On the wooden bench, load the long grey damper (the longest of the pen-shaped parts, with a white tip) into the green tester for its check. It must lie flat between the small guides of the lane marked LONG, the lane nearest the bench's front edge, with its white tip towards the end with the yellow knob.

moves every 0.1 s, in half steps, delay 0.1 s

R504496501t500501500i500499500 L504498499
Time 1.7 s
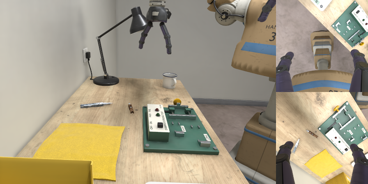C522 R518525429500600500570500428126t500426646i500574647e549438473 L589495351500600500430500572126t500575646i500426647e653430353

R493494502499502502500t500512500i500488500
R474490503496506505500e489514503
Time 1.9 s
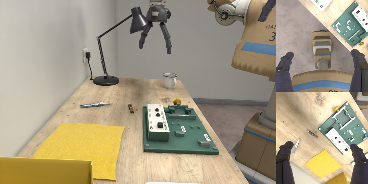C522 R517525429500600500569500428124t500429647i500570647e549438473 L589495351500600500430500572126t500575646i500426647e653430353

R452486509495512509500t500510499i500490499e484518506
R431484513494518513500t500507499i500490499
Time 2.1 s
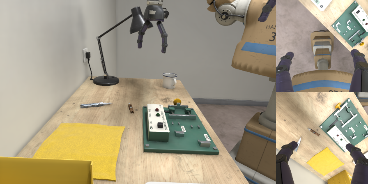C522 R512524430497600498566501425107t500438646i500561647e548440474 L589495351500600500430500572126t500575646i500426647e653430353

R416480515492520514500t500506500i500489500
R406476514491522516500t500506500i500488500
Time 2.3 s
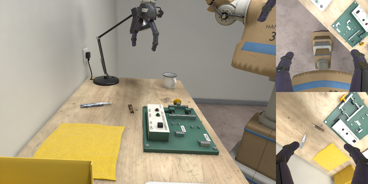C522 R505523431493600496562501421099t500441646i500557646e547441474 L589495351500600500430500572126t500575646i500426647e653430353

R402476515491524518500t500506500i500488500
R404476515491524518500t500507500i500488500
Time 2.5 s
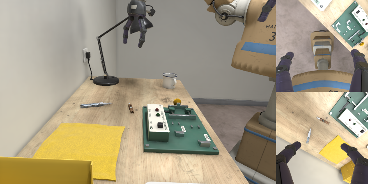C522 R494520432487599493555501416089t500445646i500550647e546441473 L589495351500600500430500572126t500575646i500426647e653430353

R408476515491524518500t500508500i500488500
R414478514492522519500t500508500i500488500
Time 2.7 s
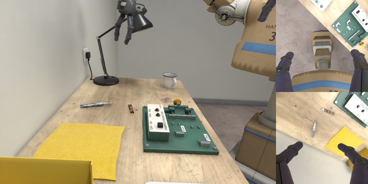C522 R483518434481598491547501412077t500449646i500543647e544443471 L589495351500600500430500572126t500575646i500426647e653430353

R426480512494518515500t500508500i500489500
R439482509494514513500t500508500i500495500
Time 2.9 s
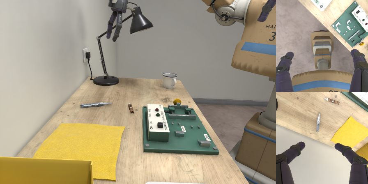C522 R471516436474596490538501408062t500456646i500534647e542445466 L589495351500600500430500572126t500575646i500426647e653430353

R452486507495512511500t500509500i500496500
R467488507495510509500t500511500 L506498502
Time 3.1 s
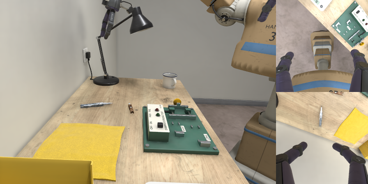C522 R465515437470595489534500406054t500461646i500532647e540446464 L589495351500600500430500572126t500575646i500426647e653430353

R482492505t500508499i500485497
Rt500504500i500499500
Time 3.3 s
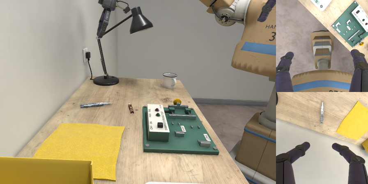C522 R463514437468594489532500405044t500467646i500528646e540447463 L589495351500600500430500572126t500575646i500426647e653430353

Rt500509498i500488497
Rt500501500i500506501
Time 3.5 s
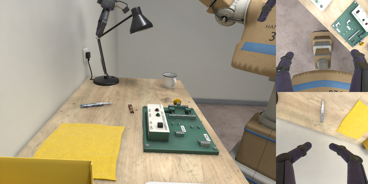C522 R462514437468594489532500405038t500470645i500524646e540447463 L589495351500600500430500572126t500575646i500426647e653430353

R504496499t500499501
hold
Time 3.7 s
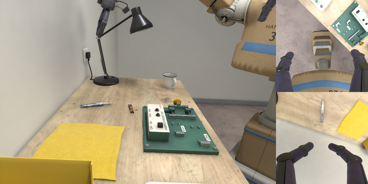C522 R462514437468594489532500405039t500471645i500526646e540447463 L589495351500600500430500572126t500575646i500426647e653430353

hold
R506502500e497510495 L504504499e497510503
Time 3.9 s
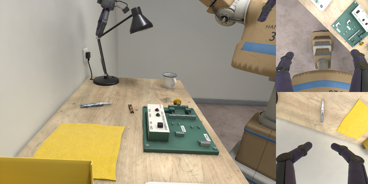C522 R462514437468594489532500405043t500469646i500529646e540447463 L589495351500600500430500572126t500575646i500426647e653430353

R506512500e497518495 L504514499e498518501
R504522501e498528493 L506522500e499528502
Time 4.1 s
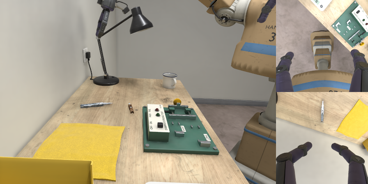C522 R462515437468594489532500405044t500469646i500529646e540448463 L589496351500600500430500572126t500575646i500426647e653430353

R504528501e498536493 L504530499e499536502
R504536499e497542495 L504540499e498542501
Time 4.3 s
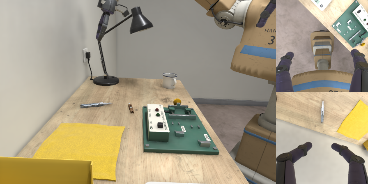C522 R462519437468594489532500405044t500469646i500529646e540452463 L589500351500600500430500572126t500575646i500426647e654435353

R504546499e496546499 L504548501e497544497
R504548501e496546499 L506548502e497544497
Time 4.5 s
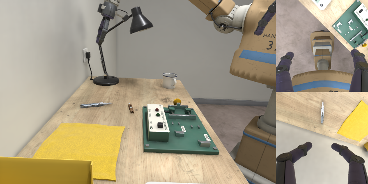C522 R462525437468594489532500405044t500469646i500529646e540457463 L589506351501600500430500572126t500575646i500426647e654439352

R506544502e496544499 L504544499e497544497
R506538500e497544497 L504540499e496542499
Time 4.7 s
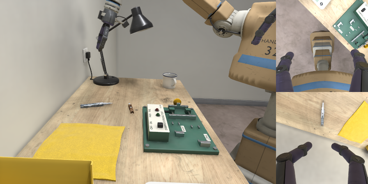C522 R462530437468594489532500405044t500469646i500529646e540461464 L589511351500600500430500572126t500575646i500426647e654443352

R504534499e497544495 L506536500e496544501
R504534499e498542493 L504536501e496544501
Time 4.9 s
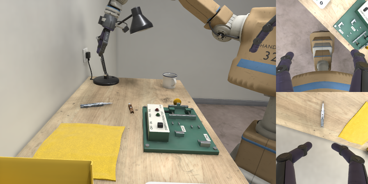C522 R462533437468594489532500405044t500469646i500529646e540463464 L589515351500600500430500572126t500575646i500426647e654445352

R504540499e495544494 L504540501e496544501
R504536501e495544494 L504538499e496542501
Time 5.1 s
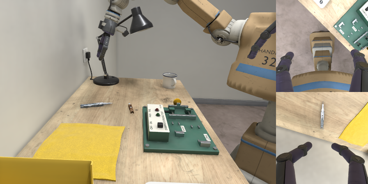C522 R462539437468594489532500405044t500469646i500529646e540470464 L589520351500600500430500572126t500575646i500426647e654452352

R504534501e497542495 L504536499e496542501
R506536500e497544495 L504538499e494544500
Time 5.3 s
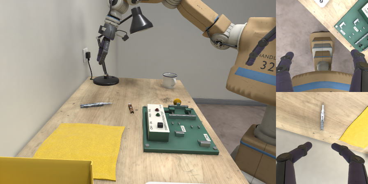C522 R462543437468594489532500405044t500469646i500529646e540474464 L589524351500600500430500572126t500575646i500426647e655456351

R506536500e497544495 L504538501e494544500
R504538501e495544494 L504538501e496544501
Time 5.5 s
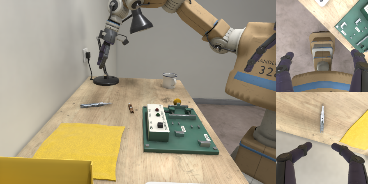C522 R462548437468594489532500405044t500469646i500529646e540478464 L589529351500600500430500572126t500575646i500426647e655460351

R504540501e495544494 L504540501e496544501
R504536499e497544495 L504538499e496544501
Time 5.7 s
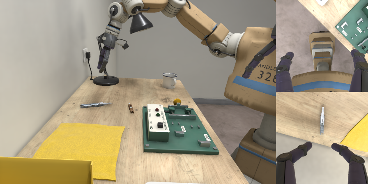C522 R462553437468594489532500405044t500469646i500529646e540483464 L589534351500600500430500572126t500575646i500426647e655465351

R504536499e495544494 L504538499e494544498
R504538499e495544494 L504540499e494544498
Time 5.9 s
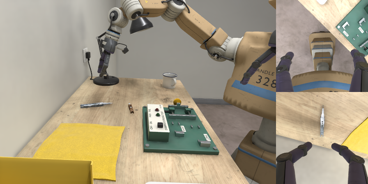C522 R462557437468594489532500405044t500469646i500529646e540487464 L589538351500600500430500572126t500575646i500426647e655469351

R504536501e497542495 L504536501e496542501
R504534501e497542495 L504536501e496542501
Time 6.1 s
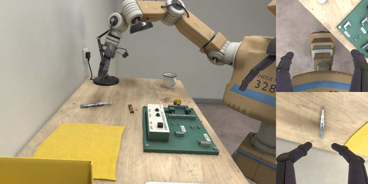C522 R462562437468594489532500405044t500469646i500529646e540492464 L589542351500600500430500572126t500575646i500426647e655473351

R504536499e495544494 L504538499e494542498
R504536499e495542494 L504536499e494542498
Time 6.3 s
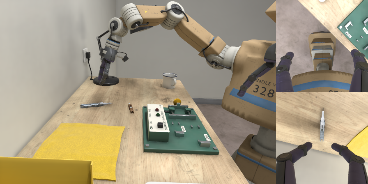C522 R462565437468594489532500405044t500469646i500529646e540494464 L589546351500600500430500572126t500575646i500426647e655476351

R504534501e497542497 L504536501e496542499
R504530501e497540495 L504534501e498542501
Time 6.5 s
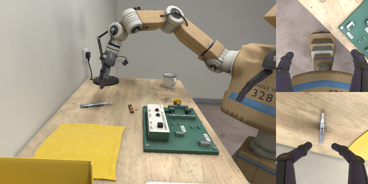C522 R462569437468594489532500405044t500469646i500529646e540498464 L589550351500600500430500572126t500575646i500426647e655480351

R504524501e498538493 L504526499e497540503
R504512499e498526493 L504514499e497528503
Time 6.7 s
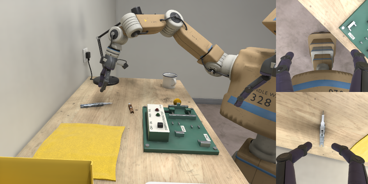C522 R462573437468594489532500405044t500469646i500529646e540504464 L589554351500600500430500572126t500575646i500426647e655486351

R504502499
hold
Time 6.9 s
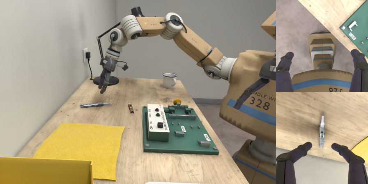C522 R462574437468594489532500405044t500469646i500529646e540505464 L589555351500600500430500572126t500575646i500426647e656487351

L504500501
hold
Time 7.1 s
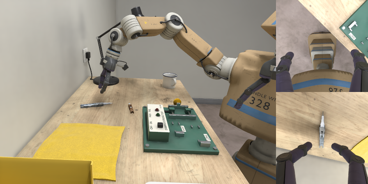C522 R462574437468594489532500405044t500469646i500529646e540505464 L589555351500600500430500572126t500575646i500426647e656487351

hold
R493512496
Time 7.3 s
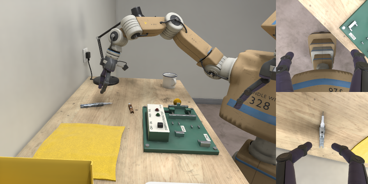C522 R462574437468594489532500405044t500469646i500529646e540505464 L589555351500600500430500572126t500575646i500426647e656487351

R481528492
R472544490499500502500
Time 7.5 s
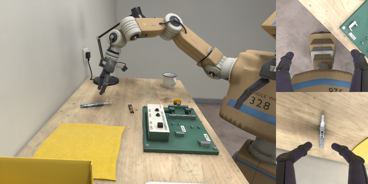C522 R460577436468594489532500405044t500469646i500529646e538507462 L589555351500600500430500572126t500575646i500426647e656487351

R467554486t500505500i500496500
R470554487t500509498i500488498
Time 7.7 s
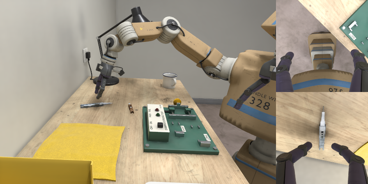C522 R456583435468594489532500405042t500470646i500529646e535512459 L589555351500600500430500572126t500575646i500426647e656487351

R479548492t500504500i500496500
R488536497t500511497i500485496
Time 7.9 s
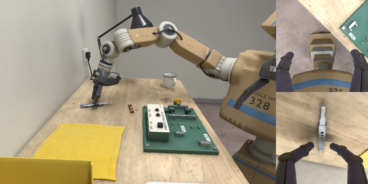C522 R453589434468594489532500405030t500476645i500522646e533516457 L589555351500600500430500572126t500575646i500426647e656487351

R495522496t500499501i500503501
R499510498
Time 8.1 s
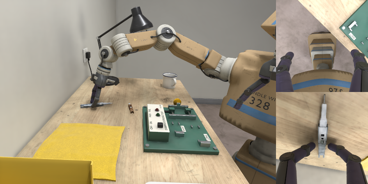C522 R452592434468594489532500405022t500480645i500518645e532517457 L589555351500600500430500572126t500575646i500426647e656487351

hold
Rt500494501
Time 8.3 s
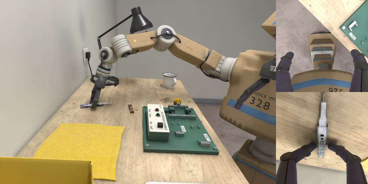C522 R452592433467594489532500405027t500479645i500522646e531518456 L590555351500600500430500572126t500575646i500426647e656487351

Rt500503501i500496501
Rt500504500i500494499
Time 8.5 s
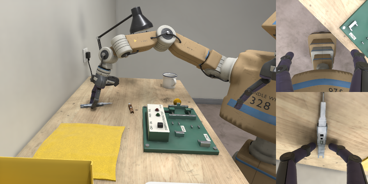C522 R452592433467594489532500405028t500478645i500522646e531518456 L589555351500600500430500572126t500575646i500426647e655487351

Rt500516495i500476491
Rt500528486i500461478
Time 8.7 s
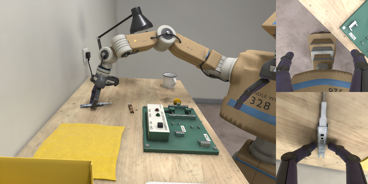C522 R452592434467594489532500405022t500480645i500518646e531518456 L589555351500600500430500572126t500575646i500426647e655487351

R505502497500500500500t500529484i500462476
R507500498t500528485
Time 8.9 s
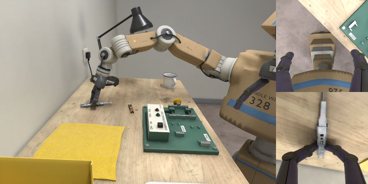C522 R451592434467594489531500405011t500484644i500512643e531518456 L589555351500600500430500572126t500575646i500426647e655487351

Ri500465478
Rt500527486
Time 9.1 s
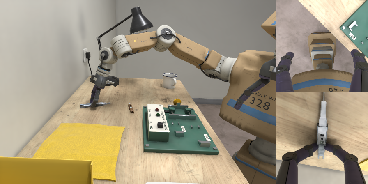C522 R452592433467594489531500405011t500485643i500513643e531518456 L589555351500600500430500572126t500575646i500426647e655487351

Ri500464478
R506496500
R506480500
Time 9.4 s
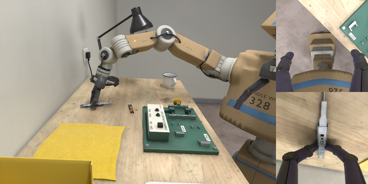C522 R452592433467594489531500405011t500485644i500513644e532518456 L589555351500600500430500572126t500575646i500426647e656487351

R505460497t500524488i500466480
R509434492500498500500t500519492i500473486
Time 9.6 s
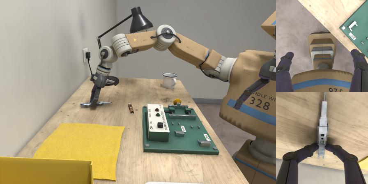C522 R452590433467594489532500405011t500485644i500513644e532518456 L589555351500600500430500572126t500575646i500426647e656487351

R515416484500494500500t500513495i500481492
R529418465500488500500t500512496i500483493
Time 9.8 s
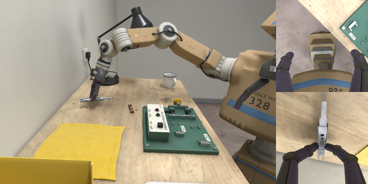C522 R453580432467594488534500406012t500485644i500513644e534513454 L589555351500600500430500572126t500575646i500426647e656487351

R540428443500482500500t500516493i500478489
R549450427501478498500t500519491i500474486e512484466
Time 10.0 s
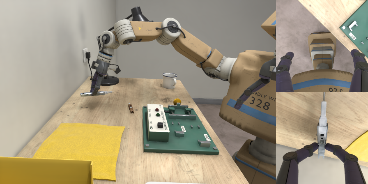C522 R457572425468594486540500408012t500485645i500513644e537508452 L589555351500600500430500572126t500575646i500426647e656487351

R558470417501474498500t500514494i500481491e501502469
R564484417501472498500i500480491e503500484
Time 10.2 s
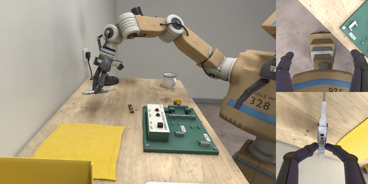C522 R461569419469594484546500411012t500485645i500513644e538507450 L589555351500600500430500572126t500575646i500426647e656487351

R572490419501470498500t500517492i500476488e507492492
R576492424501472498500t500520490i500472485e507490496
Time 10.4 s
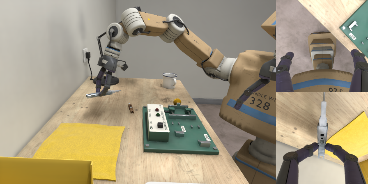C522 R469568407472594481557500418000t500491642i500505641e539506449 L589555351500600500430500572126t500575646i500426647e656487351

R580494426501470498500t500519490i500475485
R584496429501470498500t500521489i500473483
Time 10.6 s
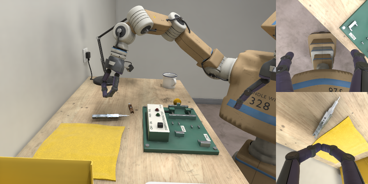C522 R478567399474594478566501425000t500493642i500503640e540504450 L589555351500600500430500572126t500575646i500426647e656487351

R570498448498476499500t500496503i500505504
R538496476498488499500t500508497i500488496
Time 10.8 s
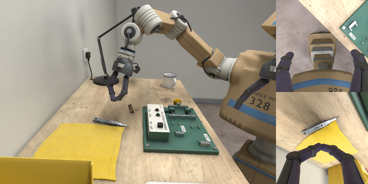C522 R486567392476594476573501432000t500492643i500504641e541503451 L589555351500600500430500572126t500575646i500426647e656487351

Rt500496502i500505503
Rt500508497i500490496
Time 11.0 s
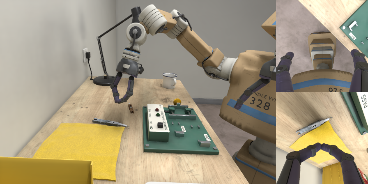C522 R487567392477594475574501432000t500492643i500504642e541503451 L589555351500600500430500572126t500575646i500426647e655487351

R504496499500500500500t500493502i500511504
R504498501499506502500t500481502i500522504
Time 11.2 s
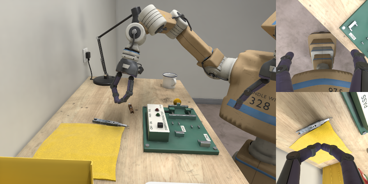C522 R486567392477594475574500432000t500491644i500505643e541503451 L589555351500600500430500572126t500575646i500426647e655487351

R503500505499514504500t500481502i500523503
R502506509498526506500
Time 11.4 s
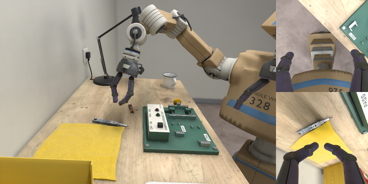C522 R486568392475594476570501429029t500476646i500521647e541503452 L589555351500600500430500572126t500575646i500426647e656487351

R501508511496536507500i500507500
R501510511496544507500
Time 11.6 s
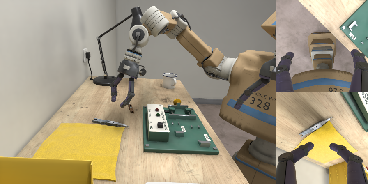C522 R486569393471593478563502423037t500472646i500526646e541503452 L589555351500600500430500572126t500575646i500426647e656487351

R500512513496550507500t500499500
R500512513495546509500
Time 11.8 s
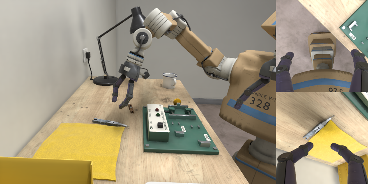C522 R485571395463592483545501410039t500472646i500528646e540503453 L589555351500600500430500572126t500575646i500426647e656487351

R501510511495542509500
R502508509496536505500
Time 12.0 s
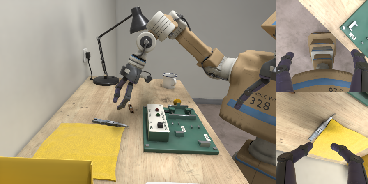C522 R485572396459590487533501406040t500471646i500528646e540503453 L589555351500600500430500572126t500575646i500426647e656487351

R502508509498530506500
R502506507499524504500
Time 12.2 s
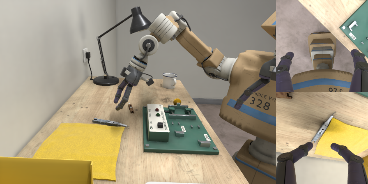C522 R485573397456589491520500402040t500471646i500528646e540504451 L589555351500600500430500572126t500575646i500426647e655487351

R501502504499518504500
R501498502499510502500
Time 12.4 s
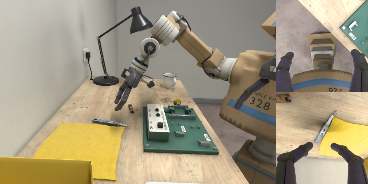C522 R485574398454589494512500401040t500471646i500528646e540504450 L589555351500600500430500572126t500575646i500426647e655487351

hold
hold
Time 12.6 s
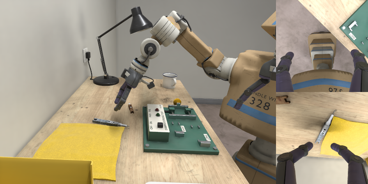C522 R484574398453588496509500400040t500471646i500528646e540504449 L589555351500600500430500572126t500575646i500426647e655487351

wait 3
R506494500
hold
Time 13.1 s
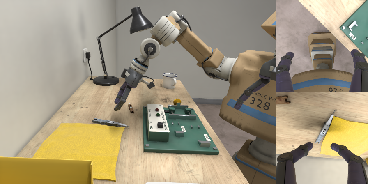C522 R485574398453588496509500400040t500471646i500528646e540504449 L589555351500600500430500572126t500575646i500426647e656487351

hold
hold
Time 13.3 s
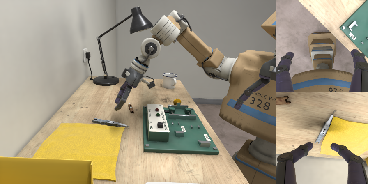C522 R485574398453588496509500400040t500471646i500528646e540504449 L589555351500600500430500572126t500575646i500426647e656487351

R493510502
R480526505
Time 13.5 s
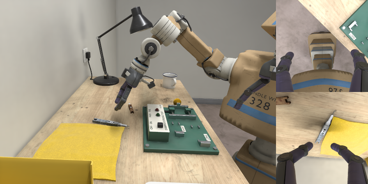C522 R484575398453588496509500400040t500471646i500528646e540504449 L589555351500600500430500572126t500575646i500426647e655487351

R469542506
R465550506
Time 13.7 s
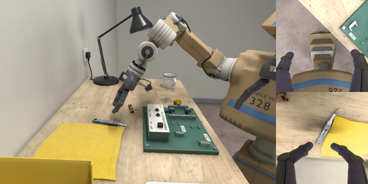C522 R480579399454589496509500400040t500471646i500528646e538507448 L589555351500600500430500572126t500575646i500426647e655487351

R470548504
R479540502
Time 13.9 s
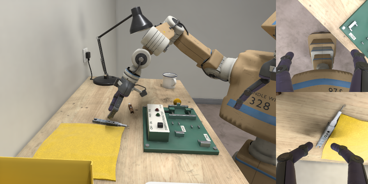C522 R477584399454589496509500400040t500471646i500528646e537509448 L589555351500600500430500572126t500575646i500426647e655487351

R487532500
R494522500t500501500i500499500
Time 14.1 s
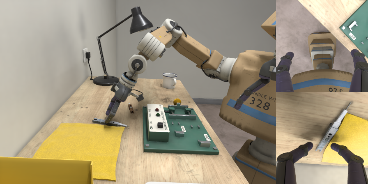C522 R474589399454588496509500400040t500471646i500528646e535513446 L589555351500600500430500572126t500575646i500426647e656487351

R499512504t500508498i500490497
R504504507t500505500i500496500
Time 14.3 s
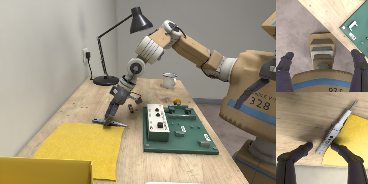C522 R474591399454588496509500400039t500472646i500527646e535513446 L589555351500600500430500572126t500575646i500426647e656487351

R506502508t500509498i500487497
R504502507t500500501i500501502
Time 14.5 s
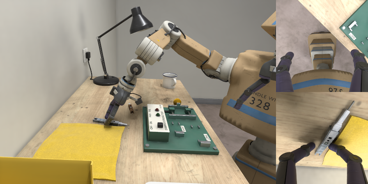C522 R474592400453588496509500400029t500477645i500522645e534514447 L589555351500600500430500572126t500575646i500426647e656487351

R505502506t500509497i500487496
Rt500496502i500505502
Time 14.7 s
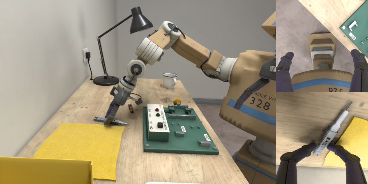C522 R474592401453588496509500400021t500480645i500518645e534514448 L589555351500600500430500572126t500575646i500426647e656487351

Rt500495502
Rt500500501i500497500
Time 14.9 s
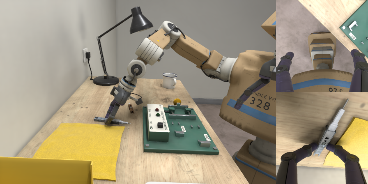C522 R474592401453588496509500400022t500481645i500519646e534514448 L589555351500600500430500572126t500575646i500426647e655487351

Rt500514494i500476490
Rt500526487i500461478
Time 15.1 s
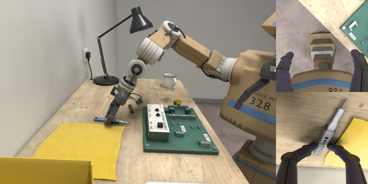C522 R474592401453588496509500400015t500482645i500513644e534514448 L589555351500600500430500572126t500575646i500426647e655487351

R502500499t500529485i500462476
Rt500529485
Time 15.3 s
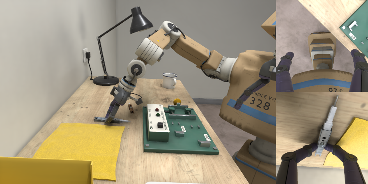C522 R474592401453588496509500400012t500483644i500511643e534514448 L589555352500600500430500572126t500575646i500426647e655487351

hold
hold
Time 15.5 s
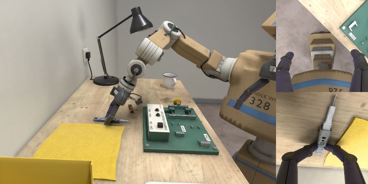C522 R474592401453588496509500400012t500484644i500512644e534514448 L589555351500600500430500572126t500575646i500426647e655487351

R504480499
R505460497
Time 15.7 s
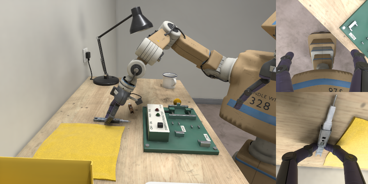C522 R474591401453588496509500400011t500484644i500512644e534513448 L589555351500600500430500572126t500575646i500426647e655487351

R510434495499496502500t500523489i500470483
R522420488500490500500t500517493i500477489e517472505
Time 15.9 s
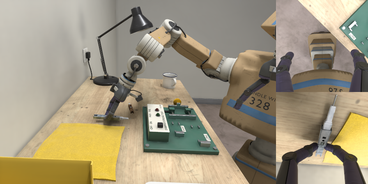C522 R475585400453588495511500401012t500484644i500512644e536510449 L589555351500600500430500572126t500575646i500426647e656487351

R543426473500476500500t500511496i500485494
R562442460500462500500t500515494i500480491
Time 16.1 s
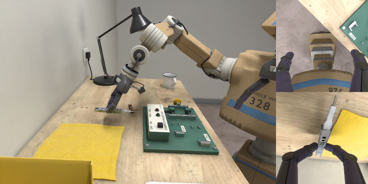C522 R477578399453588492516500401012t500483644i500512644e537508449 L589555351500600500430500572126t500575646i500426647e656487351

R574462453500454500500t500519492i500476488
R579478452500450500500t500522490i500472485
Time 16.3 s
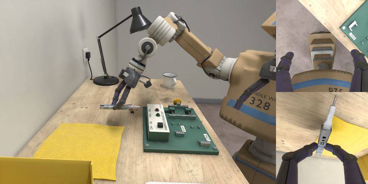C522 R487572392456588483536500407012t500483645i500512644e540504453 L589555351500600500430500572126t500575646i500426647e656487351

R584486454501448498500t500524488i500468481
R587492459499450498500t500527485i500464477
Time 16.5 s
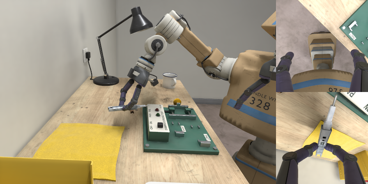C522 R496571387460588475553500415012t500484644i500512644e541502455 L589555351500600500430500572126t500575646i500426647e655487351

R590496464499450498500t500528484i500463475
R593496469500448500500t500529484i500462475
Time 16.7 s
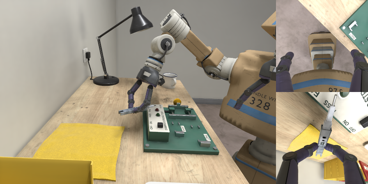C522 R505571383465588468568500427012t500484644i500512644e542502458 L589555351500600500430500572126t500575646i500426647e655487351

R595496474500450500500
R600498477501450498500e497506516
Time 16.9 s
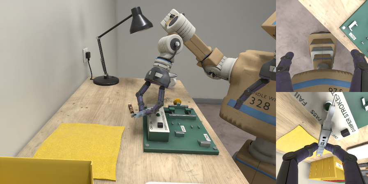C522 R513571380470588463578501437011t500484644i500512644e542502459 L589555351500600500430500572126t500575646i500426647e655487351

R601500484501448498500
R598500491499448498500
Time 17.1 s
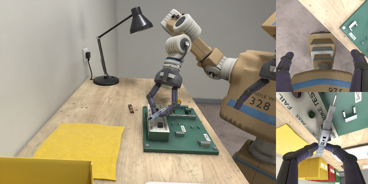C522 R526571378479588457590501457011t500485644i500512644e542502462 L589555351500600500430500572126t500575646i500426647e655487351

R601502496499448498500
R598504502501452498500
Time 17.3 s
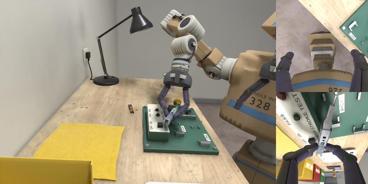C522 R537571377488588454597500476011t500485644i500512644e542502464 L589555351500600500430500572126t500575646i500426647e655487351

R586508504501458498500
R579510507501460498500
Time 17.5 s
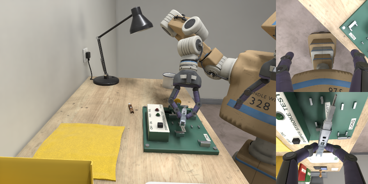C522 R547572377496588453600500491011t500485644i500512644e542502465 L589555351500600500430500572126t500575646i500426647e655487351

R565514507501468498500
R553520505501474498500t500526487i500464478
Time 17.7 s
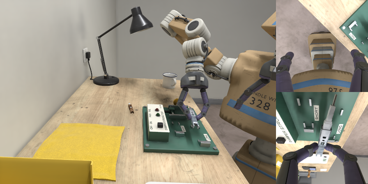C522 R554574378502588453600500504011t500485644i500512644e542502465 L589555351500600500430500572126t500575646i500426647e655487351

R534524504501482498500t500523488i500467481
R516522503t500520491i500471485
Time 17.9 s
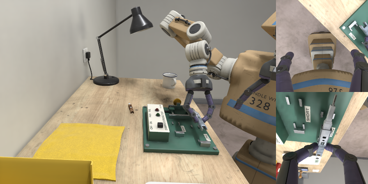C522 R558577379505588453599500511012t500484644i500512644e541503464 L589555351500600500430500572126t500575646i500426647e655487351

R508512500498498499500t500514494i500479491
Rt500512496i500483493
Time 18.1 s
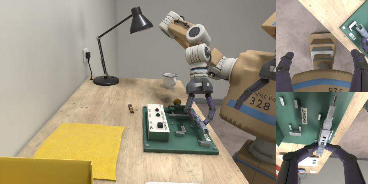C522 R558579379506588453599500512012t500484645i500513645e541504464 L589555351500600500430500572126t500575646i500426647e655487351

R504496501500500500500
Rt500513495i500482492
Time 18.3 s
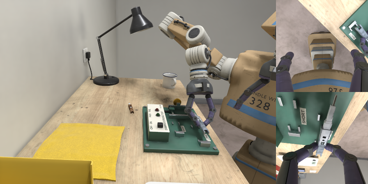C522 R559579379506588453599500512013t500484645i500513645e541504464 L589555351500600500430500572126t500575646i500426647e655487351

R502498501
R501506502502500501500e492508491
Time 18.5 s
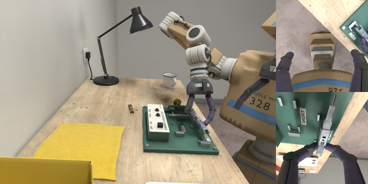C522 R559579379506588453599500512013t500484645i500513645e541504464 L589555351500600500430500572126t500575646i500426647e655487351

R501516504504500501500
R501522502504500501500
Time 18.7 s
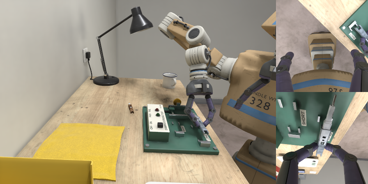C522 R558581379506589454599500512013t500484645i500513645e540505463 L589555351500600500430500572126t500575646i500426647e655487351

R501524502504500501500
R504520501
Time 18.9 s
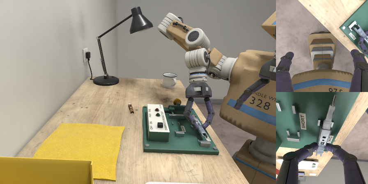C522 R558584380506589455599500512013t500484645i500513645e539506462 L589555351500600500430500572126t500575646i500426647e655487351

R504518501
R504514501
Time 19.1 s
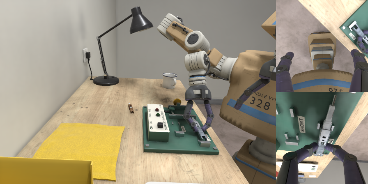C522 R558586380506589456599500512013t500484645i500513645e538506461 L589555351500600500430500572126t500575646i500426647e655487351

R504510501
hold
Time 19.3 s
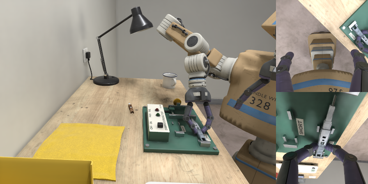C522 R558588380506589455599500512013t500484645i500513645e538507460 L589555351500600500430500572126t500575646i500426647e655487351

hold
R502498501
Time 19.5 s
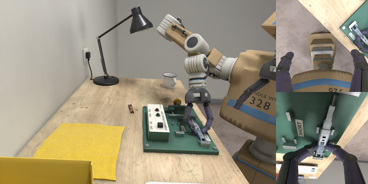C522 R558588380506589455599500512013t500484645i500513645e538507460 L589555351500600500430500572126t500575646i500426647e655487351

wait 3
Rt500507498i500491497
Rt500499500i500499500
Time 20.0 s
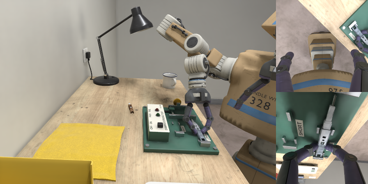C522 R558588380506589455599500512013t500484645i500513645e538507460 L589555351500600500430500572126t500575646i500426647e655487351

Rt500498500i500502500
Rt500496500i500503500
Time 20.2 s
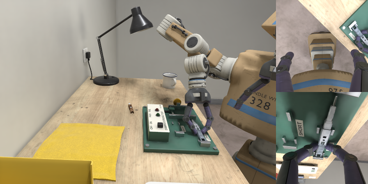C522 R558588380506589455599500512016t500482645i500515646e538507460 L589555351500600500430500572126t500575646i500426647e655487351

R502498499t500492500i500508500
Rt500491501i500510501
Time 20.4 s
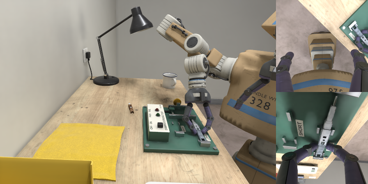C522 R558588380506589455599500512021t500480645i500517646e538507460 L589555351500600500430500572126t500575646i500426647e655487351

Rt500491501i500508501
Rt500493501
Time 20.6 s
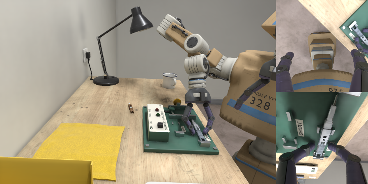C522 R558588380506589455599500512031t500475645i500522646e538507460 L589555351500600500430500572126t500575646i500426647e655487351

R504490501t500483500i500512500
R503476503t500480499i500513500
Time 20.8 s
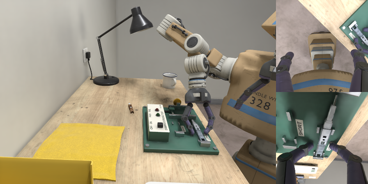C522 R558587380506589455599500512042t500468646i500527647e538507460 L589555351500600500430500572126t500575646i500426647e655487351

R503456505t500490500i500511500
R502438509t500501500
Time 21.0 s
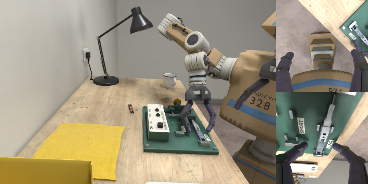C522 R558583380506589455599500512063t500456645i500535647e540505463 L589555351500600500430500572126t500575646i500426647e655487351

R502426515
R501422519t500504500e519488535
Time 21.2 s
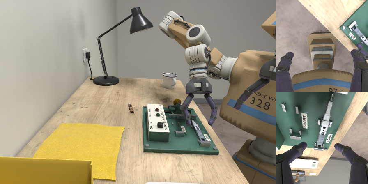C522 R558575382506589455599500512061t500460646i500537647e542502467 L589555351500600500430500572126t500575646i500426647e655487351

R500426521i500501500
R500434521
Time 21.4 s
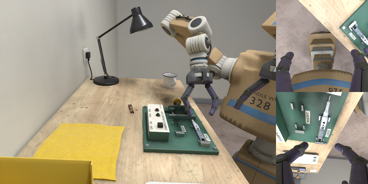C522 R558567384506589455599500512060t500461646i500537647e544502471 L589555351500600500430500572126t500575646i500426647e655487351

R499446516
R500456513
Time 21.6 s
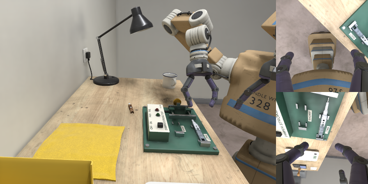C522 R557563386506589455599500512060t500461646i500538647e545501473 L589555351500600500430500572126t500575646i500426647e655487351

R502470509
R503486503
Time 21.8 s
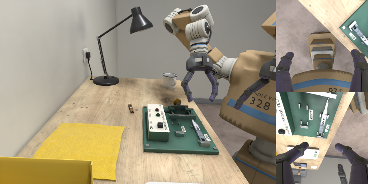C522 R557558387506589455599500512060t500461646i500538647e547500475 L589555351500600500430500572126t500575646i500426647e655487351

hold
hold
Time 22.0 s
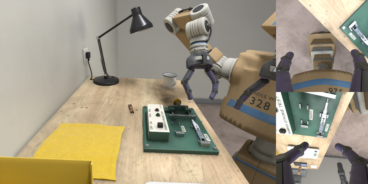C522 R557558387506589455599500512060t500461646i500538647e548499475 L589555351500600500430500572126t500575646i500426647e655487351

hold
hold
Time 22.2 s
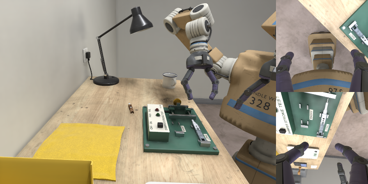C522 R557558387506589455599500512060t500461646i500538647e548499475 L589555351500600500430500572126t500575646i500426647e655487351

hold
hold
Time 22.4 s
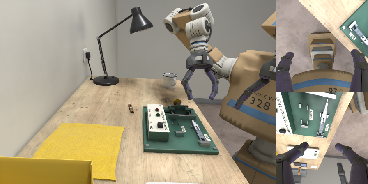C522 R557558387506589455599500512060t500461646i500538647e548499475 L589555351500600500430500572126t500575646i500426647e655487351

hold
hold
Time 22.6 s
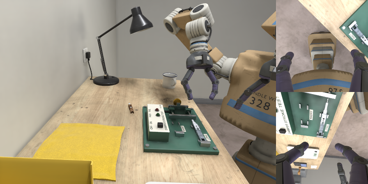C522 R557558387506589455599500512060t500461646i500538647e548499475 L589555351500600500430500572126t500575646i500426647e655487351

done
